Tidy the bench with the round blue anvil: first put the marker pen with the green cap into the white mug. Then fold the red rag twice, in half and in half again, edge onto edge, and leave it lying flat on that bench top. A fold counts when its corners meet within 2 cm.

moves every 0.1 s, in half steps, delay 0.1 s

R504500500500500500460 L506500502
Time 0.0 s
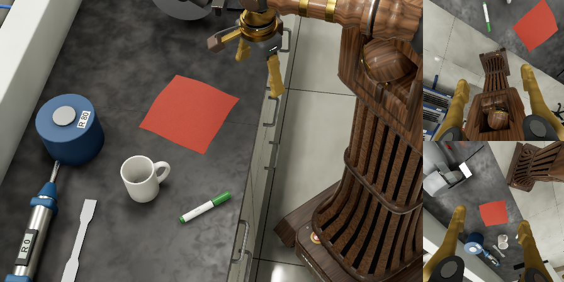C556 R489741535501600500555499417100e559674506 L505741448500600499445501583100e580688425

R501508488500500500460 L515498487
R500524466500500500460 L532498465
R497546436500502500471e477512479 L557498433
R496562410e481510483 L576498409
R495574392e477508489 L589498392
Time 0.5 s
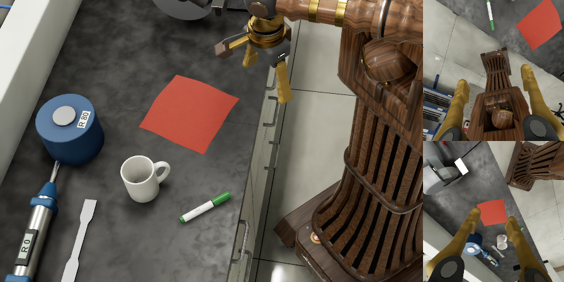C556 R488746530502600500555499416050e560675504 L510741442500600500445500583100e584686421

R495580386500502502500e470506493 L597498388
R495582382e458506500 L599500384
R495582380498504502500e444506504 L599500382
R495582378e430508505 L599500384
R495582378e418514502 L599498386
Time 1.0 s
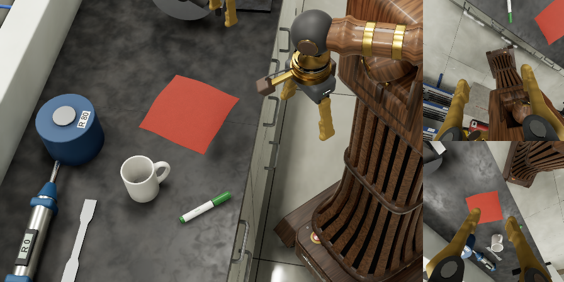C556 R487761508501600501554500416050e559674505 L528741420500600500445500583100e603681404

R495584378498502502500e406520496 L588498398
R495584378e403532480 L570498417
R495584378498502502500e400544466 L548498444
R493584378496504502500e400554454 L529498471
R493584378e402564446
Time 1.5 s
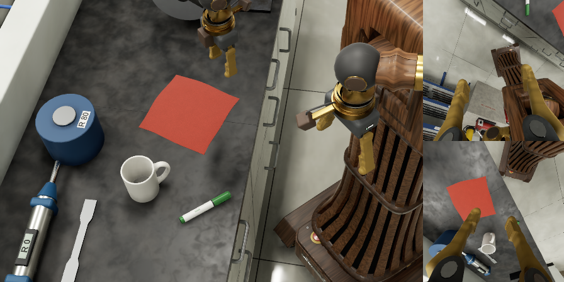C556 R485777484501600502553501415050e549676505 L542741403500600500445500583100e619683392

R493584378e401574440
R495584378498502500500e409584432
R495584378498502500500e413592430
R495584380e415602432
R493584380498502502500e413610438
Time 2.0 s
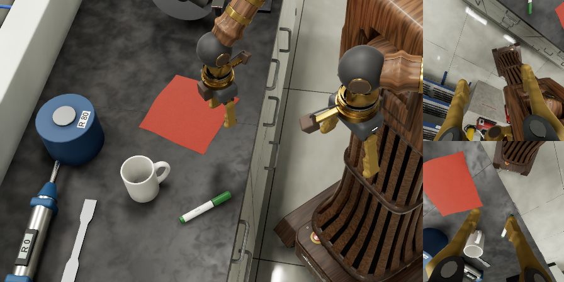C556 R484793461501600501551500414050e536686495 L543741402500600500445500583100e621683391

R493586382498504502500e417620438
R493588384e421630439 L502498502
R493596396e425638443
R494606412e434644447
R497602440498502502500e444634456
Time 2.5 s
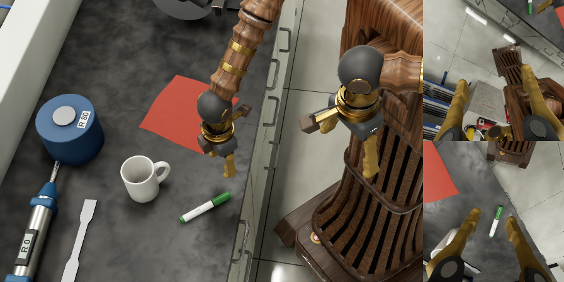C556 R482811439501600501550501413050e525703485 L543741402500600500445500583100e621683391

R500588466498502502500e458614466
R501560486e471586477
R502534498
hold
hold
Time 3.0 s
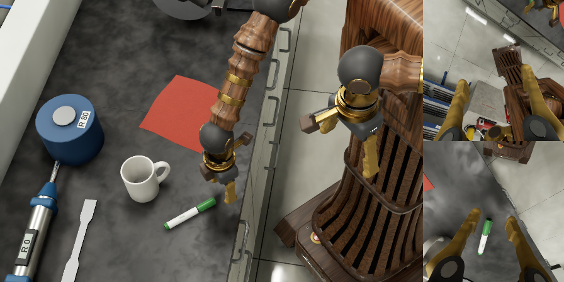C556 R482824432500600501549500413050e520717479 L543741402500600500445500583100e621683391

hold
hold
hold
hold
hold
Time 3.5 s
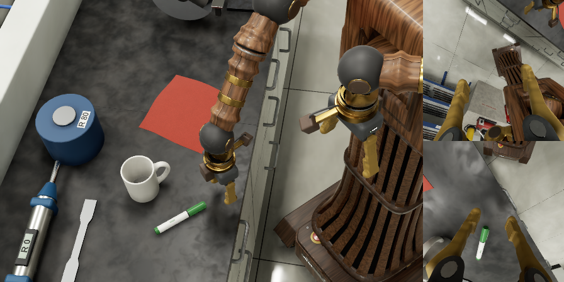C556 R482825433500600500549500413050e519718479 L543741402500600500445500583100e621683391

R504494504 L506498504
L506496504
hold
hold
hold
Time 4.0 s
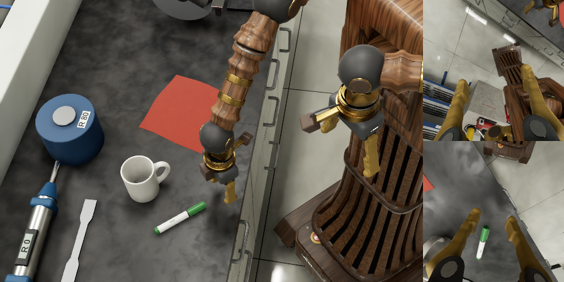C556 R482825433500600500549500413050e520717479 L543741402500600500445501583100e621683391

hold
R486500495494500508500
R465502486489500517500
R439506475483500529500
R422510467482500535500
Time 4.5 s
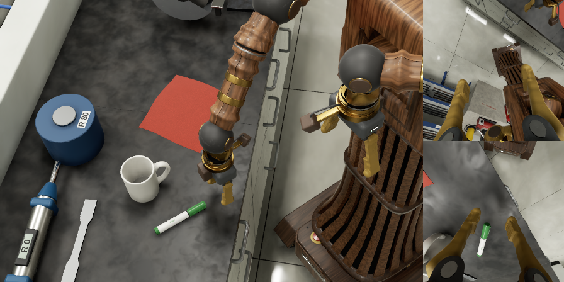C556 R479825431495600497549500413050e520717479 L543741402500600500445500583100e621683391

R431526471483500533500
R453542480485498525500
R475552489491498516500
R490550498
R498534500
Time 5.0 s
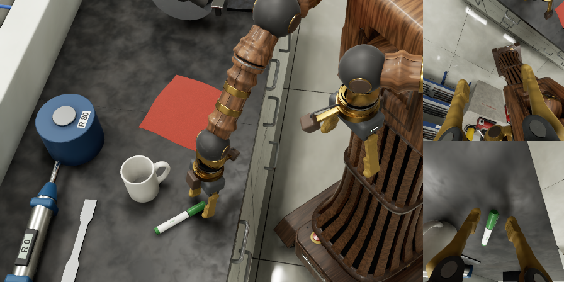C556 R467832427479597488549500413050e519724477 L543741402500600500445500583100e621683391

R504518502
hold
L502500502
hold
hold
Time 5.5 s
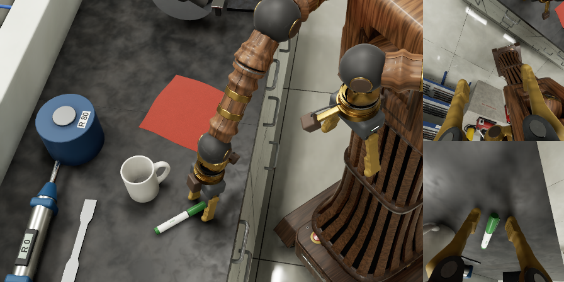C556 R467834426477597487549500413050e519726476 L543741402500600500445500583100e621683391

R504508502500500500490
R504508502500500500490
R504508502500500500490
R504508504500500500490
R504508504500500500490
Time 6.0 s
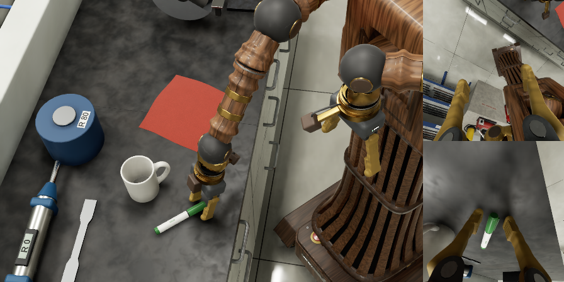C556 R467834426477596487549500413038e519727475 L543741402500600500445500583100e621683391

R504508504500500500490
R504508504500500498490
R504506504500500498474
hold
R504506504500500500500
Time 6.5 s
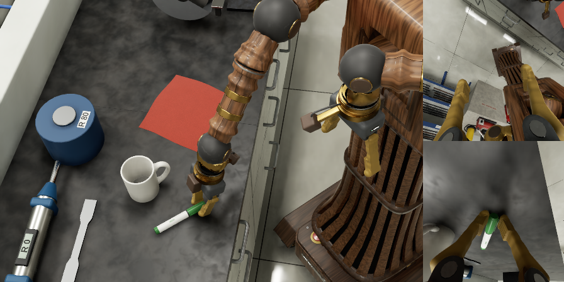C556 R467834426477597487549500413019e519727476 L543741402500600500445500583100e621683391

R506502502500502500500
R506482502498508494500
R506454502493514488500
R506418502487524481500
R506390502485530477500
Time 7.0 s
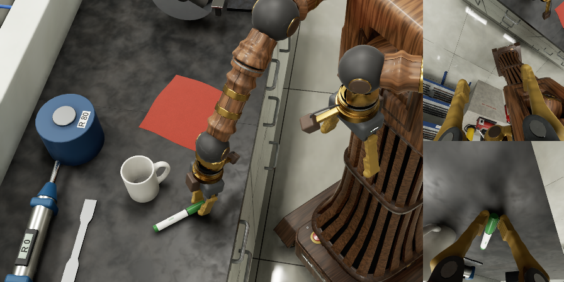C556 R467832426480597487545497411018e519725476 L543741402500600500445500583100e621683391

R504380502483536473500
R502384502483538471500
R496398502483538469500
R492412502481538469500
R486428505481538471500
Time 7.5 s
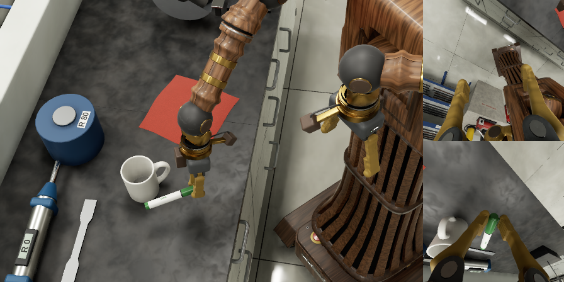C556 R467811426493598479521481404018e516713485 L543741402500600500445500583100e621683391

R482436505481538471500
R480442507483538471500
R480442507483538471500
R480444507483538471500
R480444505483538471500
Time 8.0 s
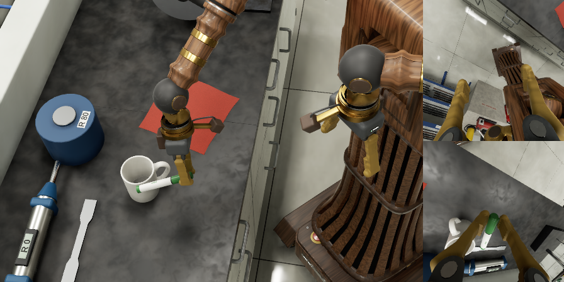C556 R463799427506595468491469405018e510710494 L543741402500600500445500583100e621683391

R480444505481538471500
R478444505481538471500
R478444505481538471500
R478444505483538471500
R478444507483538471500
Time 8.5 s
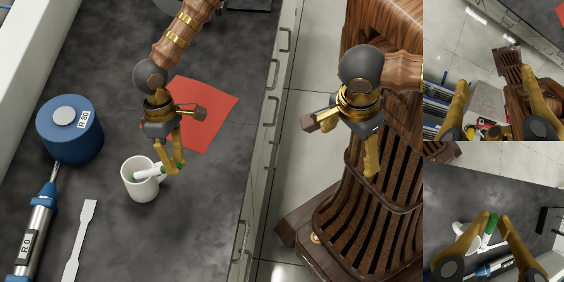C556 R458789427514588455462463416018e506709501 L543741402500600500445500583100e621683391

R478448505483538471500
R476452507481540471500
R476460507481540471500
R472468507483540471500
R470476507483538471500
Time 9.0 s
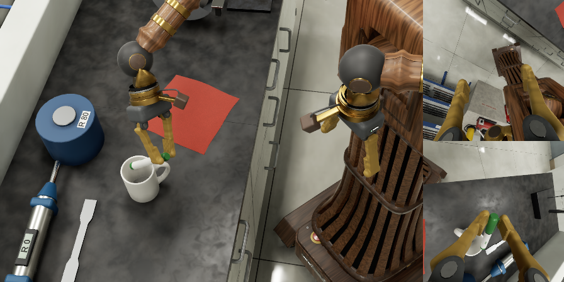C556 R452780427517579441435464433018e503709507 L543741402500600500445500583100e621683391

R468486507483538471500
R466494507481538473500
R464500510481540473500
R464502510483540473500
R464504510483540471500
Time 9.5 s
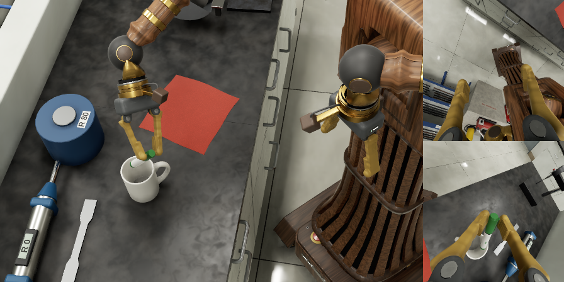C556 R445778428515568428414473456018e499713512 L543741402500600500445500583100e621683391

R464504510483538471500
R462504510481538471500
R462502510481540473500
R462504510483540473500
R464502510483538473500
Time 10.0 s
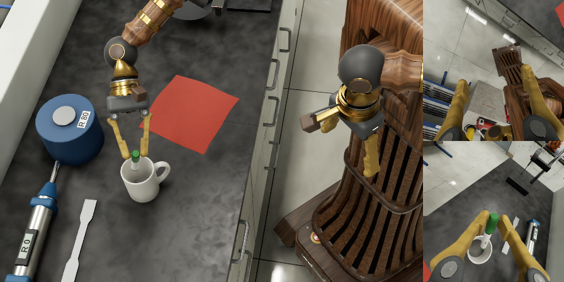C556 R437779428507557418402487482018e495718516 L543741402500600500445500583100e621683391

R472502509487532477500
R478502509489524482500
hold
R498500506496508496500
hold
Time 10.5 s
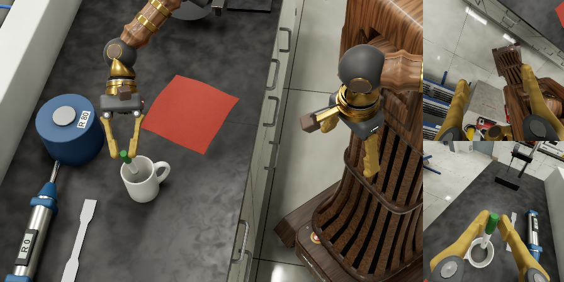C556 R431779429500550414400500500018e493721519 L543741402500600500445500583100e621683391

hold
hold
hold
R507520512
R505544518
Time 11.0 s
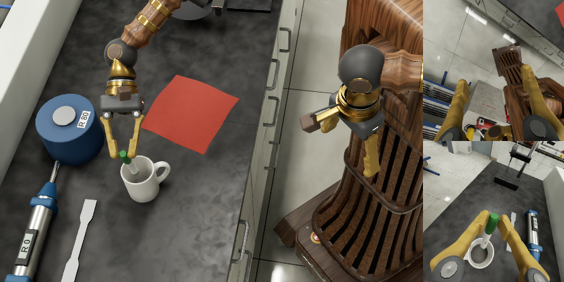C556 R431779429499550413400500501018e493721519 L543741402500600500445500583100e621683391

R505570526
R505584530
R505590532
R507588530
R505580528
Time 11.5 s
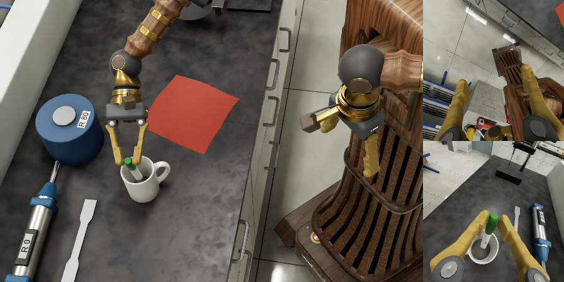C556 R431793433499550413400500501018e490728521 L543741402500600500445500583100e621683391

R507566524
R507552520
R507540518
R505526514
hold
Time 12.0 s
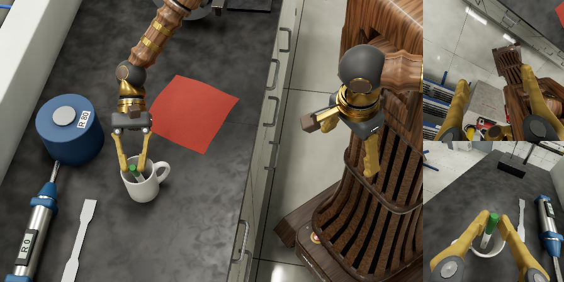C556 R431804435499549413400500501018e488736523 L543741402500600500445500583100e621683391

hold
hold
hold
hold
R507500528504500498540
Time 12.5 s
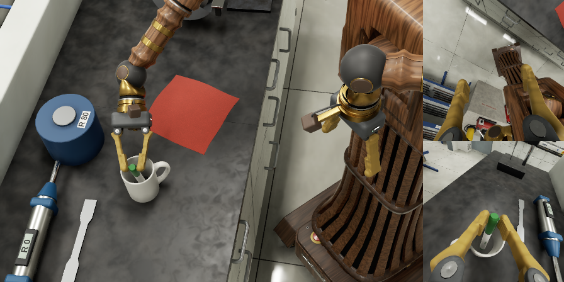C556 R431804436499548413400499501018e488737523 L543741402500600500445500583100e621683391

R508482544504500498540
R506446556502500500540
R509428564504502500500
R513414567508504498500
R517404567516508495500
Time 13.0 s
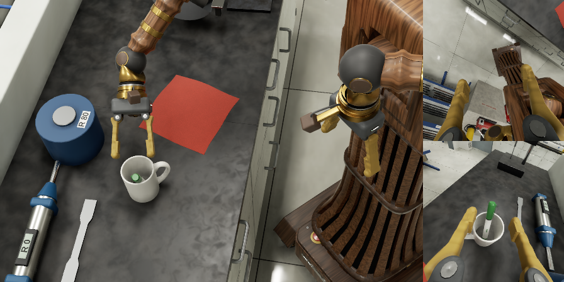C556 R432798443499550414400500501064e488730529 L543741402500600500445500583100e621683391

R527392569524510495500
R537386572532514493500
R548398586538516490500
R554416600542518488500
R563444613546520488500
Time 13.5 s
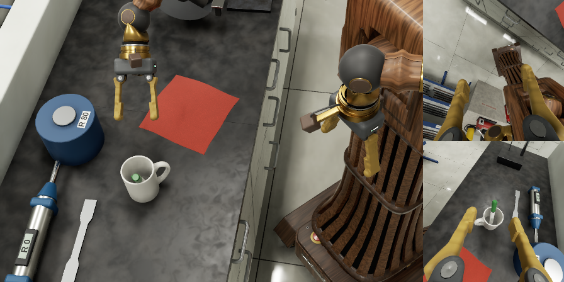C556 R437779457496564424400504509064e497707536 L543741402500600500445501583100e621683391

R570466623546520488500
R574484629548520488500
R574496631548520488500
R574510629548520488500
R570524623548520488500
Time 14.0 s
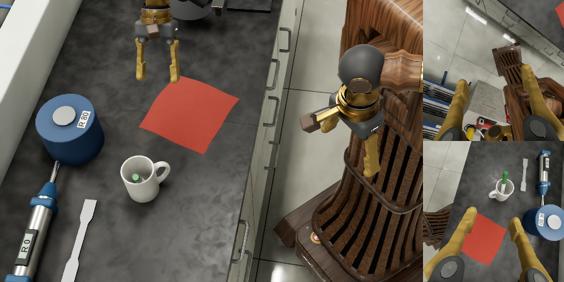C556 R450774480493584446403506523064e514686536 L543741402500600500445501583100e621683391

R561552607547520486500
R550580590547518486500
R537608564544516488500
R524628541540514490500
R515638523534514493500
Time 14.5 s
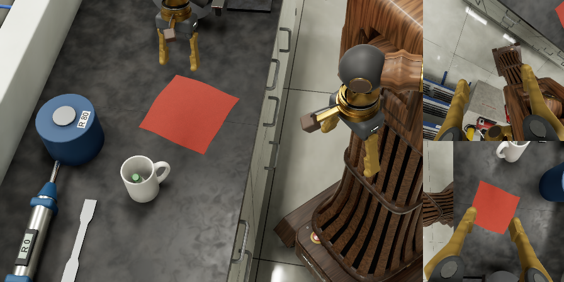C556 R459787497495596474407505537064e522682525 L543741402500600500445501583100e621683391

R509642514530514493500
R504642510528512493500
R504636508526512493500
R504616506522510495500
R506588504518508497500
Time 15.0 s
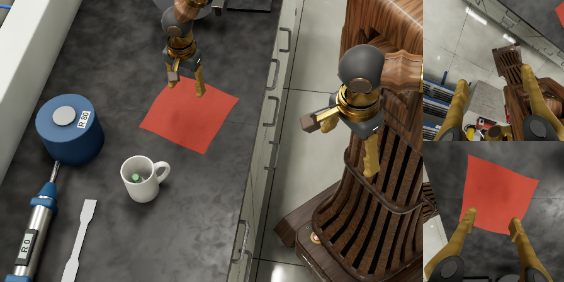C556 R460814499499600494411502545064e511696509 L543741402500600500445501583100e621683391

R504554504
hold
hold
R502500502500500500500
hold
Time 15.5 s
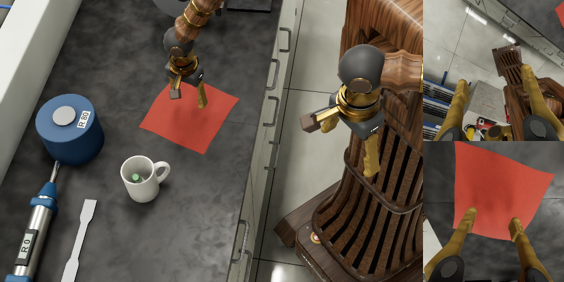C556 R460824500500600500412500548064e508706502 L543741402500600500445500583100e621683391

R504498502
hold
hold
R502520504
R500540504
R500560504
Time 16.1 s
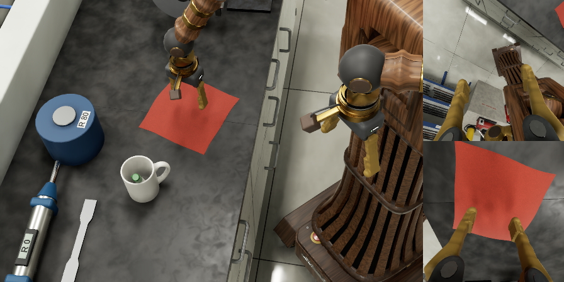C556 R460825500500600500412500547064e508706502 L543741402500600500445500583100e621683391

R500566504
R502558504
R502544504
R502526502
hold
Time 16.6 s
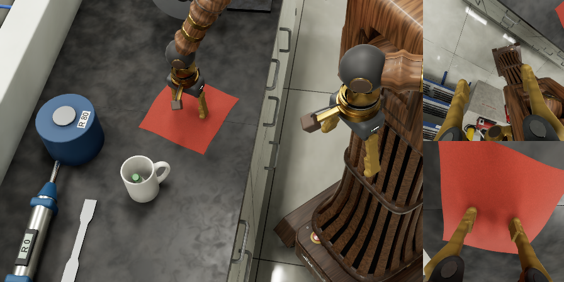C556 R460834500500600500412500547064e503714502 L543740402500600500445500583100e621683391

hold
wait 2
R504514504
R504508504
hold
hold
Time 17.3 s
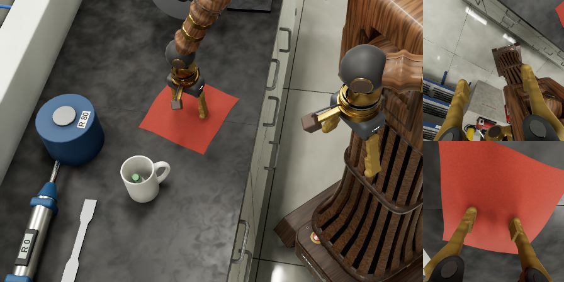C556 R460834500500600500412500547064e503714502 L543741402500600500445500583100e621683391

hold
R496508498500490500500
R488508493500480500500
R477508485500468500500
R469508479500460500500
R463508478500454500500
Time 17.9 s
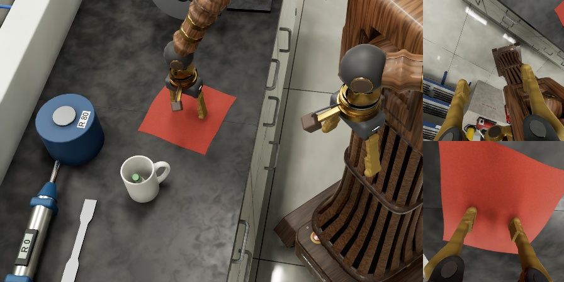C556 R458834499500600500409500541065e502714502 L543741402500600500445500583100e621683391

R461506476500452500500
R461506478500450500500
R463506478500452500500
R469506481500460500500
R477506487500470500500
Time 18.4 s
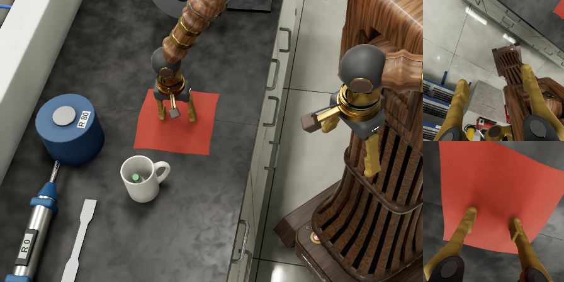C556 R451834494500600500401500511064e500718502 L543741402500600500445500583100e621683391

R488506493
R496506498500490500500
R500506500
hold
hold
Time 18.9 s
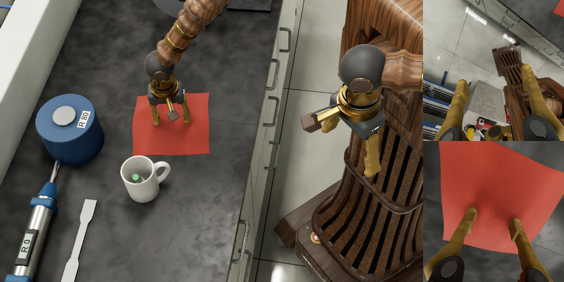C556 R448834492500600500400500498065e500720502 L543741402500600500445500583100e621683391

hold
R502494502
R502484500
R498486494
R498492490500502500500
R498506490
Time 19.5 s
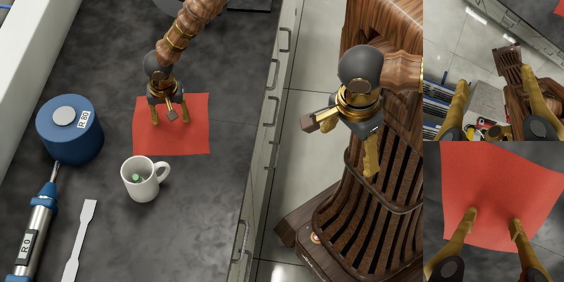C556 R447833491500600500400500497064e500720502 L543741402500600500445501583100e621683391

R500516496
R500514500
hold
hold
hold
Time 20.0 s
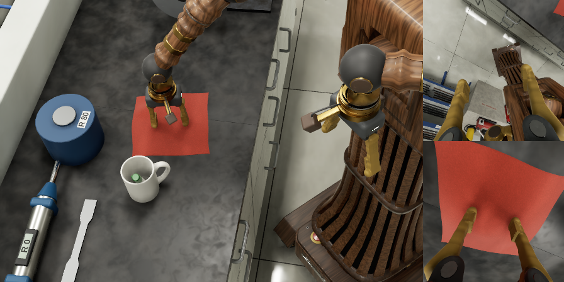C556 R446834490500600500400500498064e500722501 L543741402500600500445500583100e621683391

R504506502500500500490
R504506502500500500490
R504506502500500500490
R504508504500500500490
R504508504500500500490
R504508504500500500490
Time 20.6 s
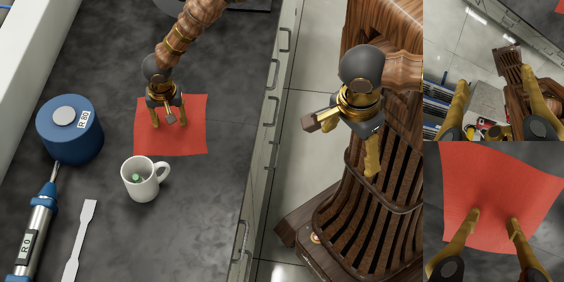C556 R446834490500600500400500498050e500722501 L543741402500600500445500583100e621683391

R504508504500500500490
R504508504500500500490
R504506504500500500490
R506506504500500500490
R504506506500500500490
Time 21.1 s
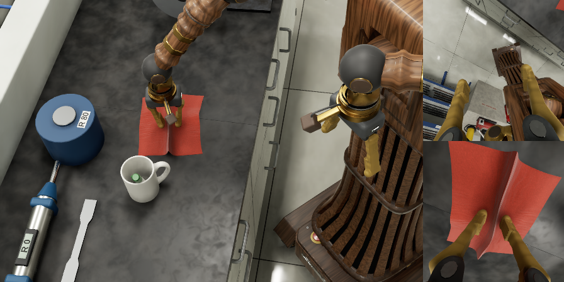C556 R446834489500600500400500498026e500722501 L543741402500600500445500583100e621683391

R506504506500500500490
R504504504500502500492
R504504504500502500494
hold
hold
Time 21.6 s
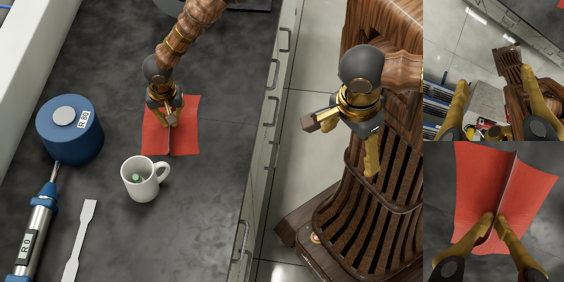C556 R446835490500600500400500499002e500722501 L543741402500600500445500583100e621683391

hold
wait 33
R504498504
R504484504
R504468504
R502456504
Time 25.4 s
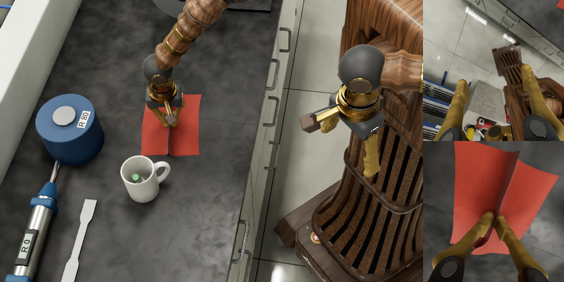C556 R447834490500600500400500499002e500722501 L543741402500600500445501583100e621683391

R502454502
R504468502
hold
R504492504
hold
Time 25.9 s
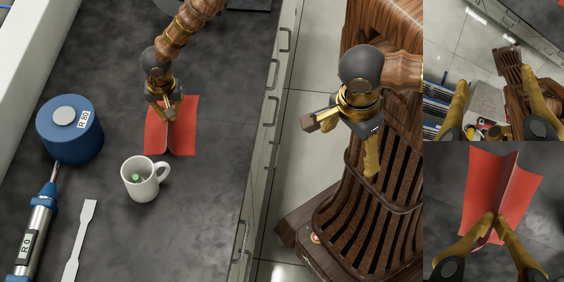C556 R447828490500600500400500499002e502717501 L543741402500600500445501583100e621683391

hold
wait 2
R510452502
R524412501498500502500
R560412499499500516500
R602446501499500530500
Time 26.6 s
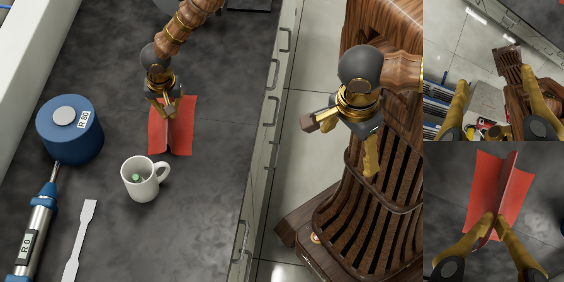C556 R447823490500600500400500499002e504713501 L543741402500600500445501583100e621683391

R632492502500500542500
R644522506500500548500
R642548508500500552500
R632566508500500552500e512538443
R607574509502500550500e495572428
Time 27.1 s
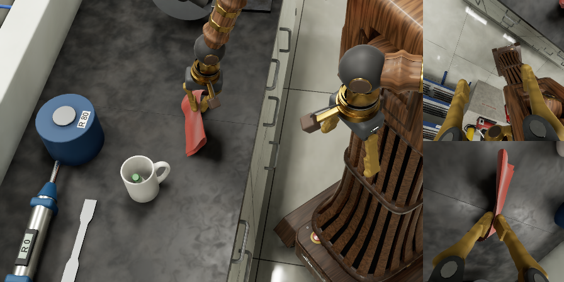C556 R469820489475597499403475499002e517697498 L543741402500600500445501583100e621683391

R580570506502500544500e490592420
R550550504499500530500e493578436
Re496554460
hold
hold
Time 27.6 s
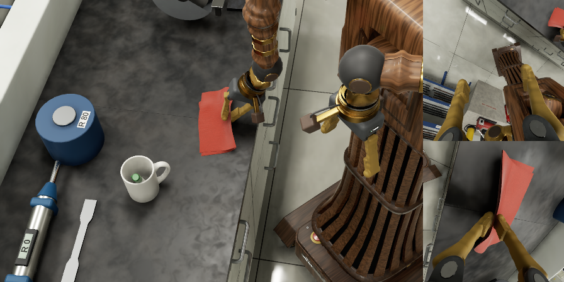C556 R484832490451587499413451499002e517708488 L543741402500600500445501583100e621683391

R502500504500500502500
hold
hold
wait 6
Re488510505
Re471510523
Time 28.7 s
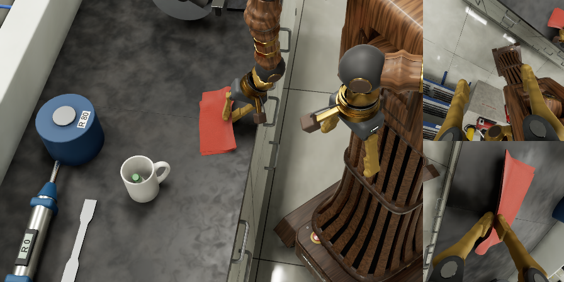C556 R484833490450587499413450499002e517709487 L543741402500600500445500583100e621683391

Re454510544
R504502504e444512557
Re441516565
R504494504500500500522e449512564
R508472504e478488547
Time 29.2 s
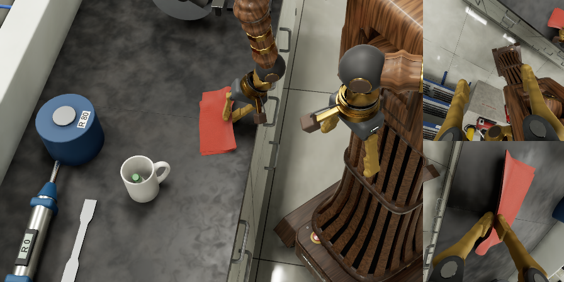C556 R485833490450587499413450499002e509709496 L543741402500600500445500583100e621683391

R512448503500502500500e507462530
R514434503498510498500e531442517
R512436505496520494500e540440508
R502454506492532490500e536456500
R496474506489540488500e526476493
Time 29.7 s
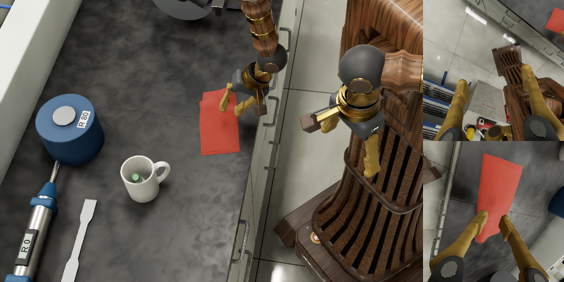C556 R486823490451587501413451505024e509702505 L543741402500600500445500583100e621683391

R492490504489546488500
R490496506489548486500
R492500506487548487500
R492500508487548487500
R494500506487548487500
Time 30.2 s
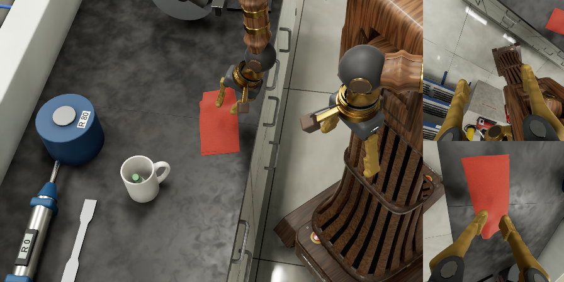C556 R484821491460591507415460534024e513697506 L543741402500600500445500583100e621683391

R492500504487548487500e497512486
R492500502487548489500
R492500500487548489500
R490500502487548489500e459524532
R492498502487548489500e448528550
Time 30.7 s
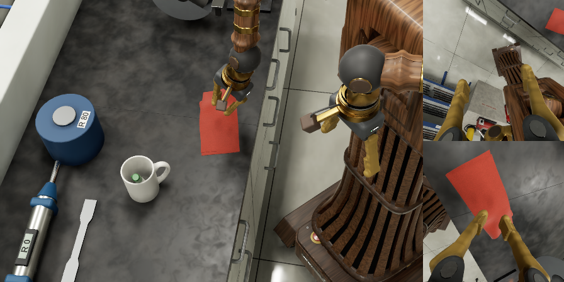C556 R481821491471595511427471562024e514695506 L543741402500600500445500583100e621683391

R492498502485548487500e443532561
R492498502485548487500e441536567
R490498502485548487500e443540565
R490498500487548489500e445542563
R490498500487548489500e448544556
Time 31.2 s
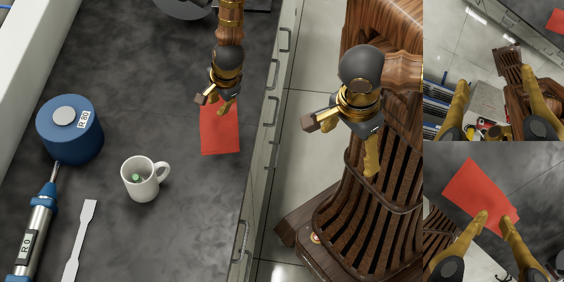C556 R479820491483598509449483584024e508697515 L543741402500600500445500583100e621683391

R492498500487548489500e452544552
R490496500487548487500e458544546
R490496498487548487500e460544542
R490496498487546487500
R490496500487544489500
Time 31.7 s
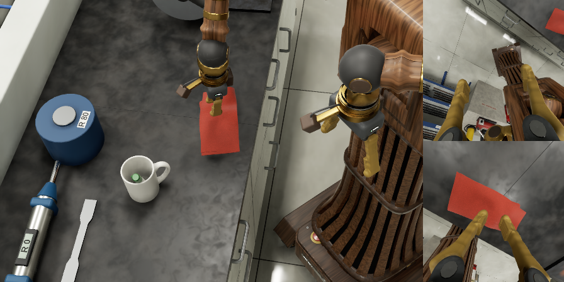C556 R476820490494600505478494597024e503700526 L543741402500600500445500583100e621683391

R494498500490536490500
R496498500494526494500
R500498500496516496500
hold
hold
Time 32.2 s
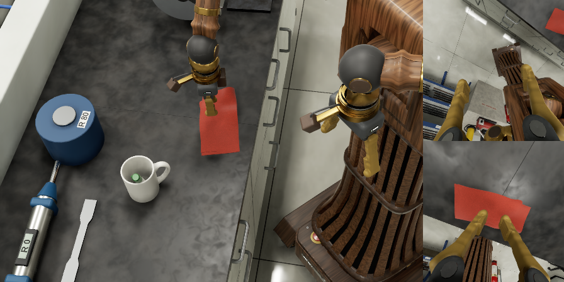C556 R475820490500600500498500600024e500703532 L543741402500600500445500583100e621683391

hold
hold
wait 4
R510516500500500502540
R516534497
R522554497502502502500
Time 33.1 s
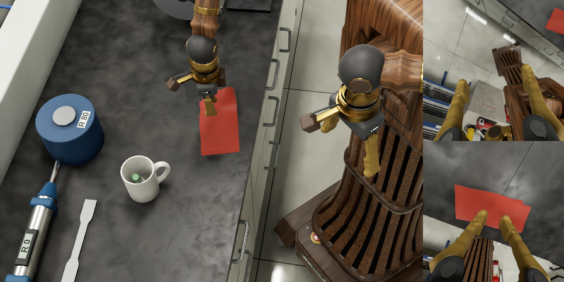C556 R474820490500600500499500600027e500703532 L543741402500600500445501583100e621683391

R524562495
R524562497
R520556497500502502500
R514546499
R510536500
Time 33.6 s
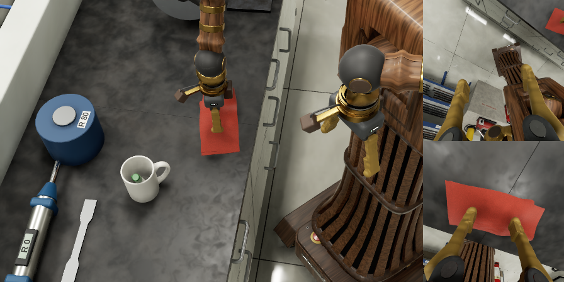C556 R478831489500600501500499600064e498708523 L543741402500600500445501583100e621683391

R506524502
hold
hold
hold
R506512502500500498490
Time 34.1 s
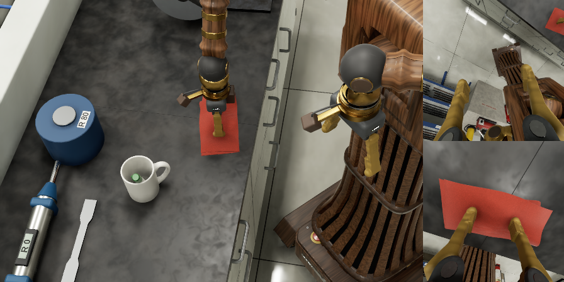C556 R479834488499600500500500600064e497710520 L543741402500600500445500583100e621683391

R506512502500500498490
R506512504500500498490
R504512504500500498490
R504512504500500500490
R504512504502500500490
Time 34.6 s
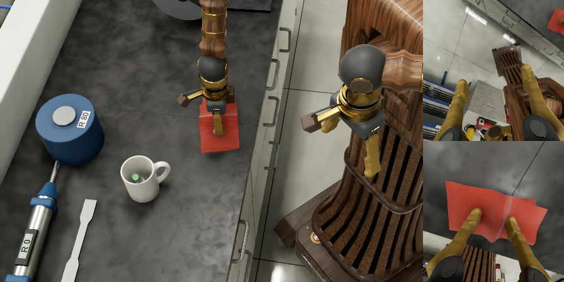C556 R479834488499600500501500600046e497710520 L543741402500600500445500583100e621683391

R504512504502500500490
R506512504502500498490
R506512506500500498490
R506512506500500498490
R506512506500498500490
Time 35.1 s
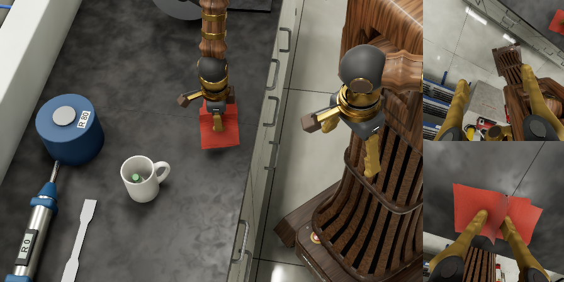C556 R479834488499600500501500600025e497710520 L543741402500600500445500583100e621683391

R504510504502498500491
R504510506502500500491
R504510506502500500493
R504508506500500500494
R506492506500500500494
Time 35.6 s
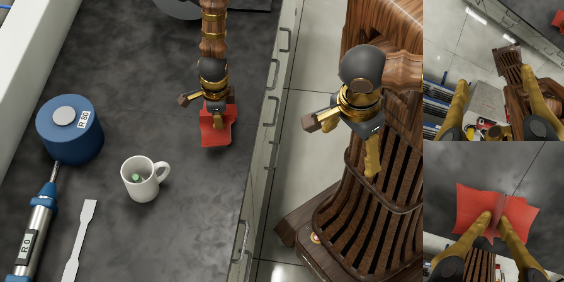C556 R479834488499600500500500600011e497710520 L543741402500600500445500583100e621683391

R506476506502500498495
R506464504
R504460502
R504468502
hold
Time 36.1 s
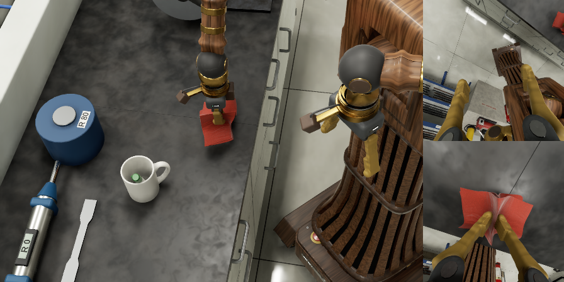C556 R479830488500600500501500600005e498708523 L543741402500600500445500583100e621683391

hold
R504498502500500502490
hold
hold
hold
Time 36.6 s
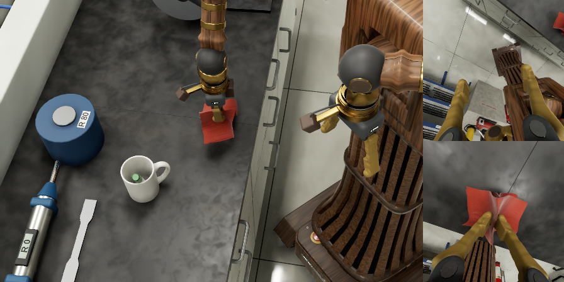C556 R479828488500600500501500600004e499706524 L543741402500600500445501583100e621683391

hold
R506478492496492500500
R509456480494484500500
R513434469490474498500
R514426463488468499500
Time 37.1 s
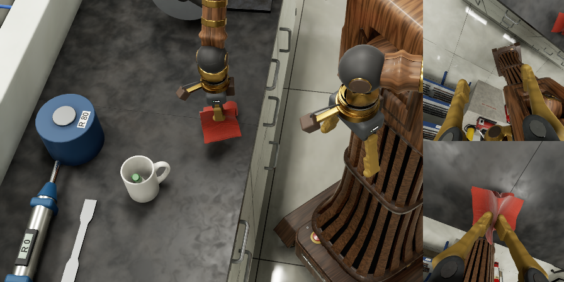C556 R479825487499600499496501600004e499705526 L543741402500600500445501583100e621683391

R516430459486462497500e492506544
R516438459484458497500
R516446459484458495500
R516452463484460497500
R513462469486466497500
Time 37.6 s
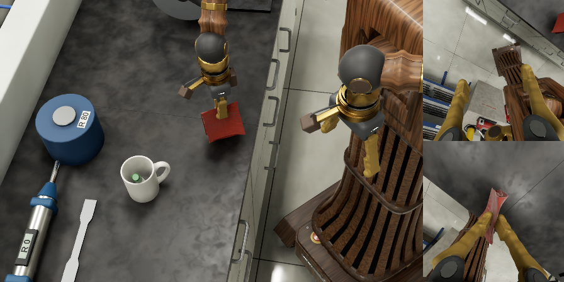C556 R482812479503599490472511595004e501701535 L543741402500600500445500583100e621683391

R511472479490474498500
R507482488494484498500
hold
hold
hold
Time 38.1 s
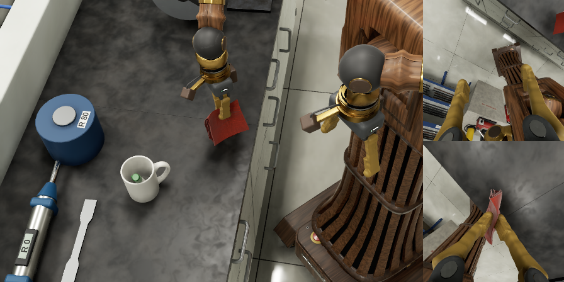C556 R483808475507599485459517590004e500703541 L543741402500600500445500583100e621683391

hold
hold
hold
hold
hold
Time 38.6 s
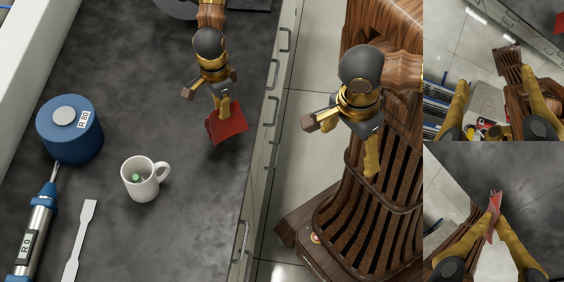C556 R483808475507599485459517590004e499703541 L543741402500600500445501583100e621683391

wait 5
R504498502492500496500
R504498500482500493500
R504502502469498487500
R502504506461498484500
R501508512457500482500
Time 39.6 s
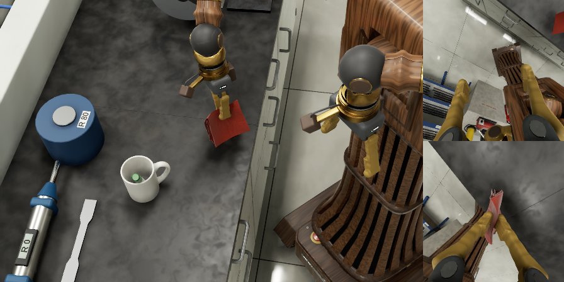C556 R483808475511596476459527587004e498706546 L543741402500600500445500583100e621683391

R497514516455500480500
R491524528455500480500
R486536539455500480500
R478546553455500482500
R477554561459502482500
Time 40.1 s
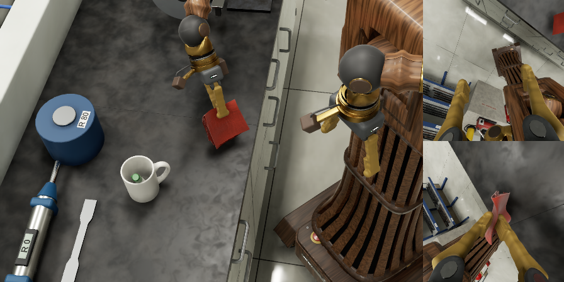C556 R482812478524583450465556575004e495725567 L543741402500600500445500583100e621683391

R477550561465502486500
R482540551473502489500
R490524534
hold
R500502510496500500500
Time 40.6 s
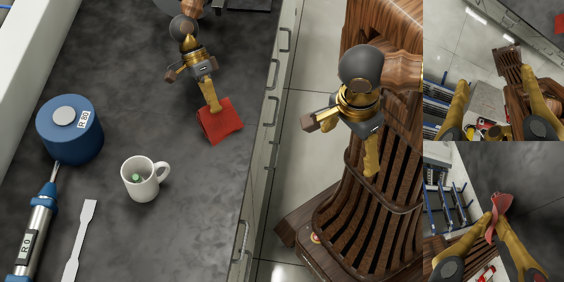C556 R477821487530569434471572563004e499743581 L543741402500600500445500583100e621683391

hold
hold
hold
R493510518494500496500
R483522533490500494500
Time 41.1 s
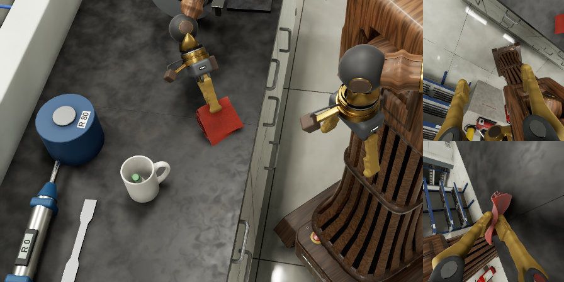C556 R477821488530568433471573562004e499744582 L543741402500600500445500583100e621683391

R474536547484500493500e491552486 Le466510498
R470542551482500493500e493562486
R472542547484500493500e489562478
R478536537488500495500e489554476
R485524525492500496500
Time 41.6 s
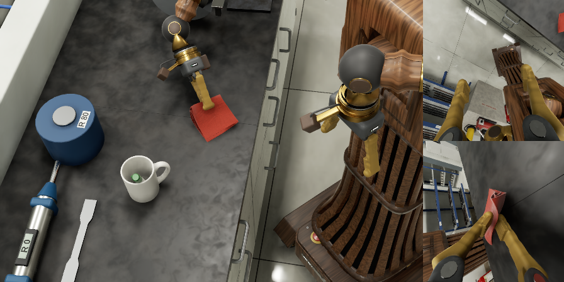C556 R472828496534560427474580554004e500752583 L543741402500600500445500583100e621683391

hold
R502498502500500500500 L504500504
hold
hold
hold
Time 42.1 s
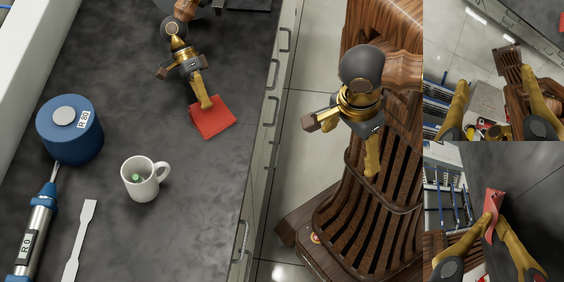C556 R471829497534558426475581553004e500755584 L543741402500600500445500583100e621683391

hold
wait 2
Re476496465
hold
Re472488459
hold
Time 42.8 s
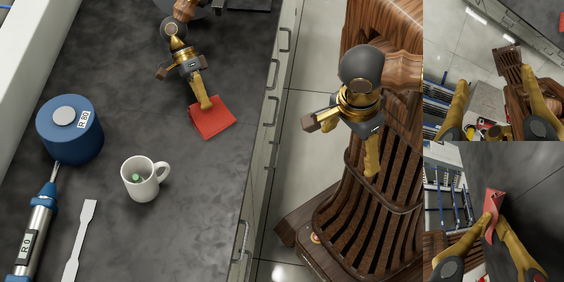C556 R471829496534558426475581553004e500754583 L543741402500600500445501583100e621683391

hold
hold
hold
hold
R502498502504506494500
R498498502507512486500e485518475
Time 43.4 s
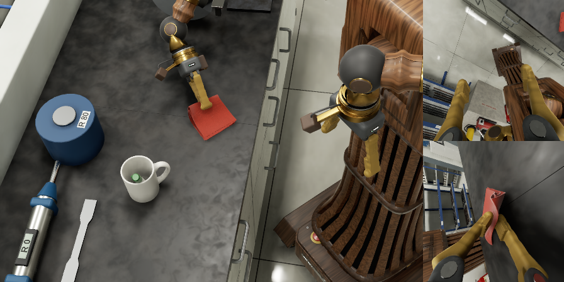C556 R471830496534558426475581553004e499752582 L543741402500600500445501583100e621683391

R496498502511518477500
R494500502513522471500e485522473 L502498502
R494500502513522473500 L502498502
R496500502511518479500
R498500502
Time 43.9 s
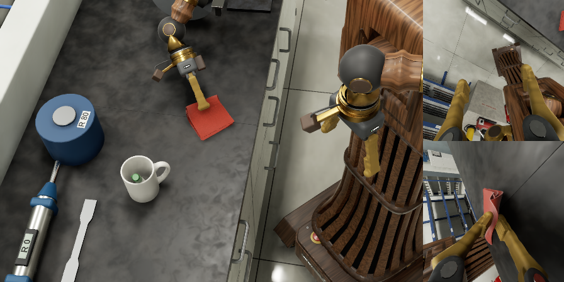C556 R469830496534559426493579560004e499754582 L543741402500600500445500583100e621683391

R500498502504506494500
hold
hold
hold
R498498502500492500500e478524463
R492498500500482500500e470530445
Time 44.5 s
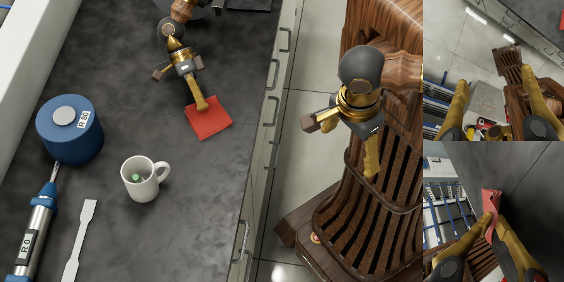C556 R469830496534559427499578562004e499754581 L543741402500600500445501583100e621683391

R482500501498470498500e460540422
R476500499498462498500e454548402
R470502503494460494500e455562386
R470502505488462491500e458570372
R476502509487470489500e467572377
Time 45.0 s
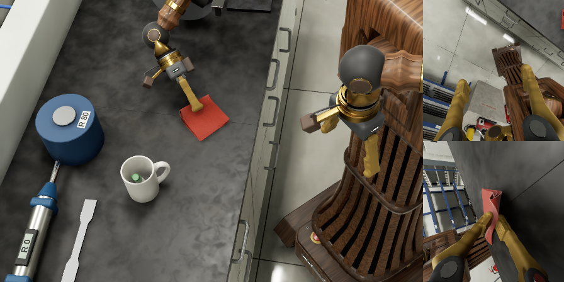C556 R465830496547558433488579560004e495759573 L543741402500600500445500583100e621683391

R486502509488478491500e475564391
Re484550415
R502498504496494496500
hold
hold
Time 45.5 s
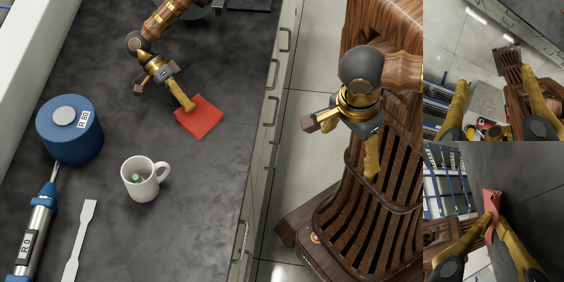C556 R461831497560551438484584553004e492767561 L543741402500600500445500583100e621683391

hold
hold
R514474493500500502500e495506480
R521450483502502502500e498498500
R529424467e500488510
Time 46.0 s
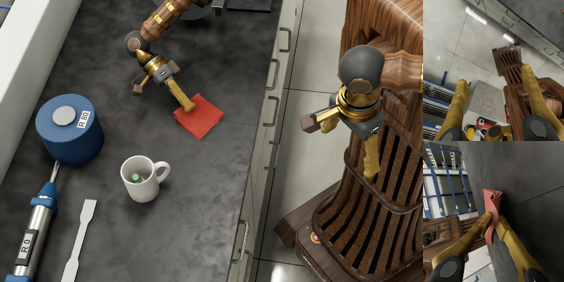C556 R461830497560550438485584553004e492767561 L543741402500600500445501583100e621683391

R534414454e500484506
R539412436500504498500
R545416424496504494500
R548424412489504488500
R552438408485504483500
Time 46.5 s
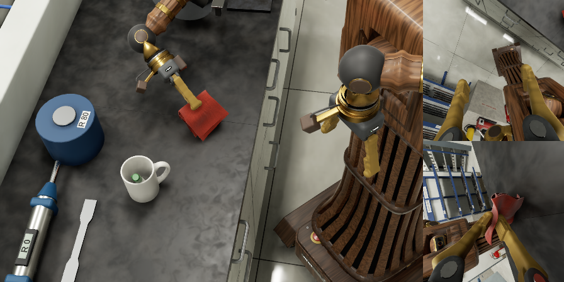C556 R467815486559550437486583553004e493762568 L543741402500600500445501583100e621683391

R552462408477504475500e485544437
R550486414473502471500e491570428
R543502430473502471500e497580430
R532508451477502477500e499570436
R521504471e498550446
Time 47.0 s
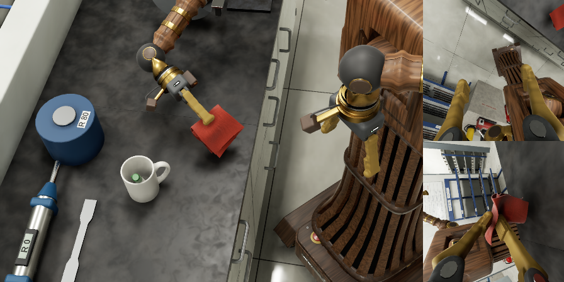C556 R476809469565531430501591541004e492767563 L543741402500600500445501583100e621683391

R513502487492502492500
hold
hold
hold
hold
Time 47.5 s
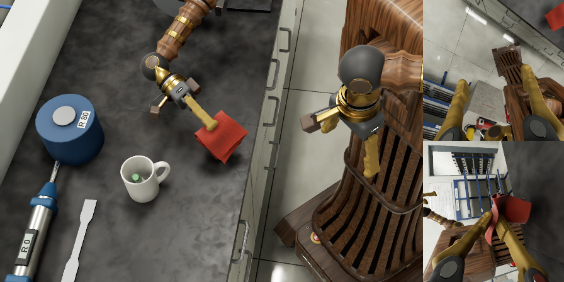C556 R477810467565524428506593536004e493772561 L543741402500600500445501583100e621683391

hold
hold
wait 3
R496516510498500498500
R489536519496500496500e500542448
R479550531e505558442
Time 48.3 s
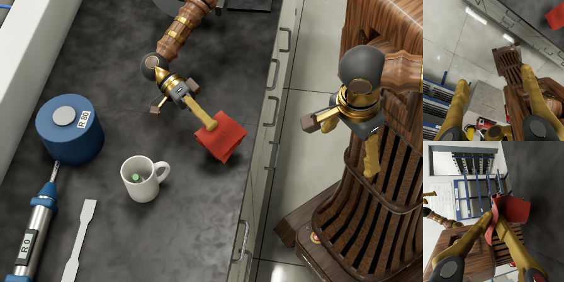C556 R477811467565524428506593536004e493772561 L543741402500600500445500583100e621683391

R472554539e509564436
R468552547e507556432
R466550552502500502500
R464548554506500506500
R462546554513500511500
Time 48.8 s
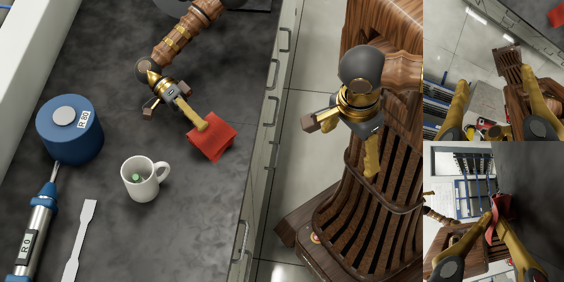C556 R470821474566522428507593535004e495781557 L543741402500600500445500583100e621683391

R462540552521500519500
R466536548527500525500
R476528539527500525500
R483518529521500521500
R495510518515500513500
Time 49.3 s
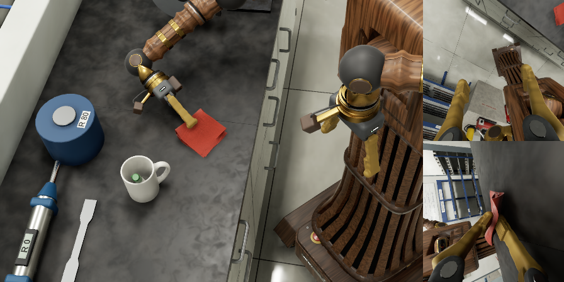C556 R462829483562540432496588548004e494779554 L543741402500600500445500583100e621683391

hold
hold
hold
hold
R495486514504500504515
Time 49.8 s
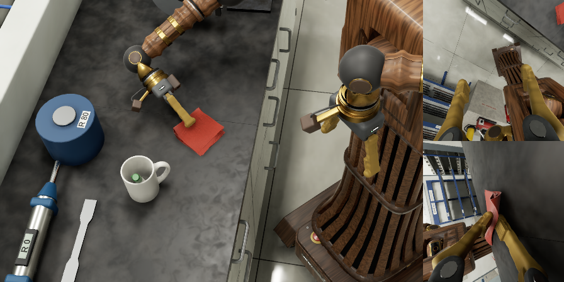C556 R461830485560545434492585552004e494778556 L543741402500600500445500583100e621683391

R483472529506500508500
R472458541513500513500
R472448543517498519500
R481442531521496527500
R493440516525492533500
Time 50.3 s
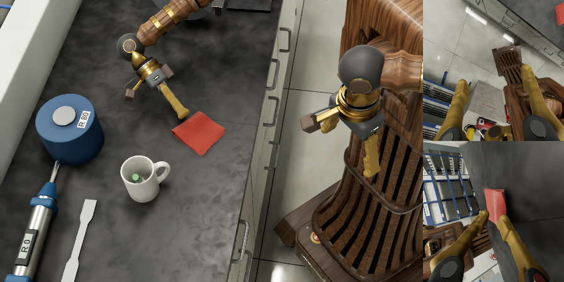C556 R456825490557554438486581557019e493773558 L543741402500600500445501583100e621683391

R502442504528490537500
R506442500528490539500
R508442498528490541500
R508440498528490541500
R508442496528488539500
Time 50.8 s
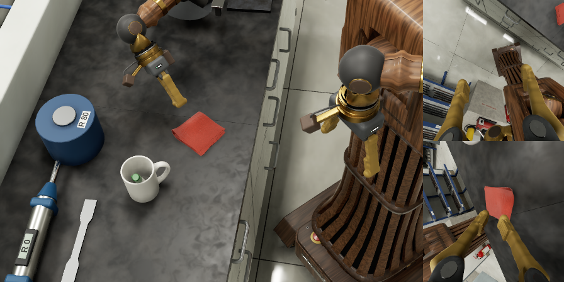C556 R456814490544576453464563568019e492762566 L543741402500600500445501583100e621683391

R506444496528488537500
R506454498523490531500
R506464500517494523500
R506476502511496514500
R504488502504498508500
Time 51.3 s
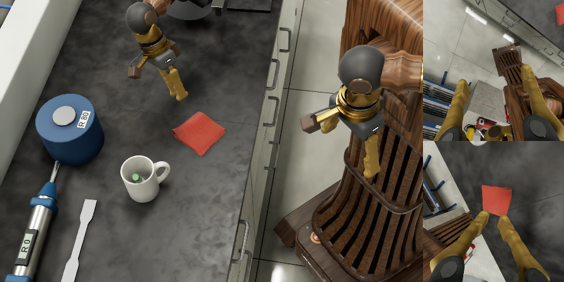C556 R456805490529590468448542574019e492754568 L543741402500600500445501583100e621683391

hold
hold
R504498502
hold
hold
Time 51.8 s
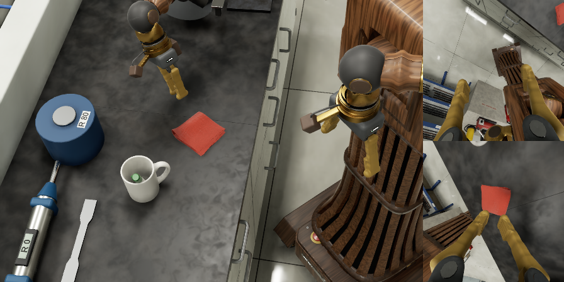C556 R456804490527591470446540574019e492753568 L543741402500600500445501583100e621683391

hold
hold
hold
hold
hold
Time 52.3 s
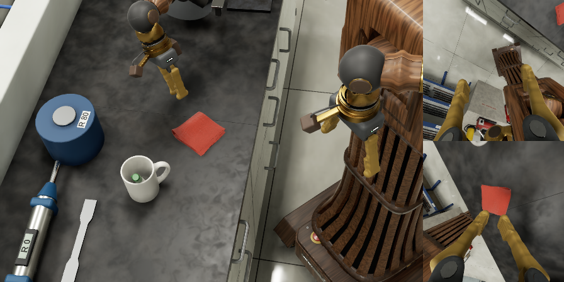C556 R456804490527591470446540574019e492753568 L543741402500600500445500583100e621683391

done
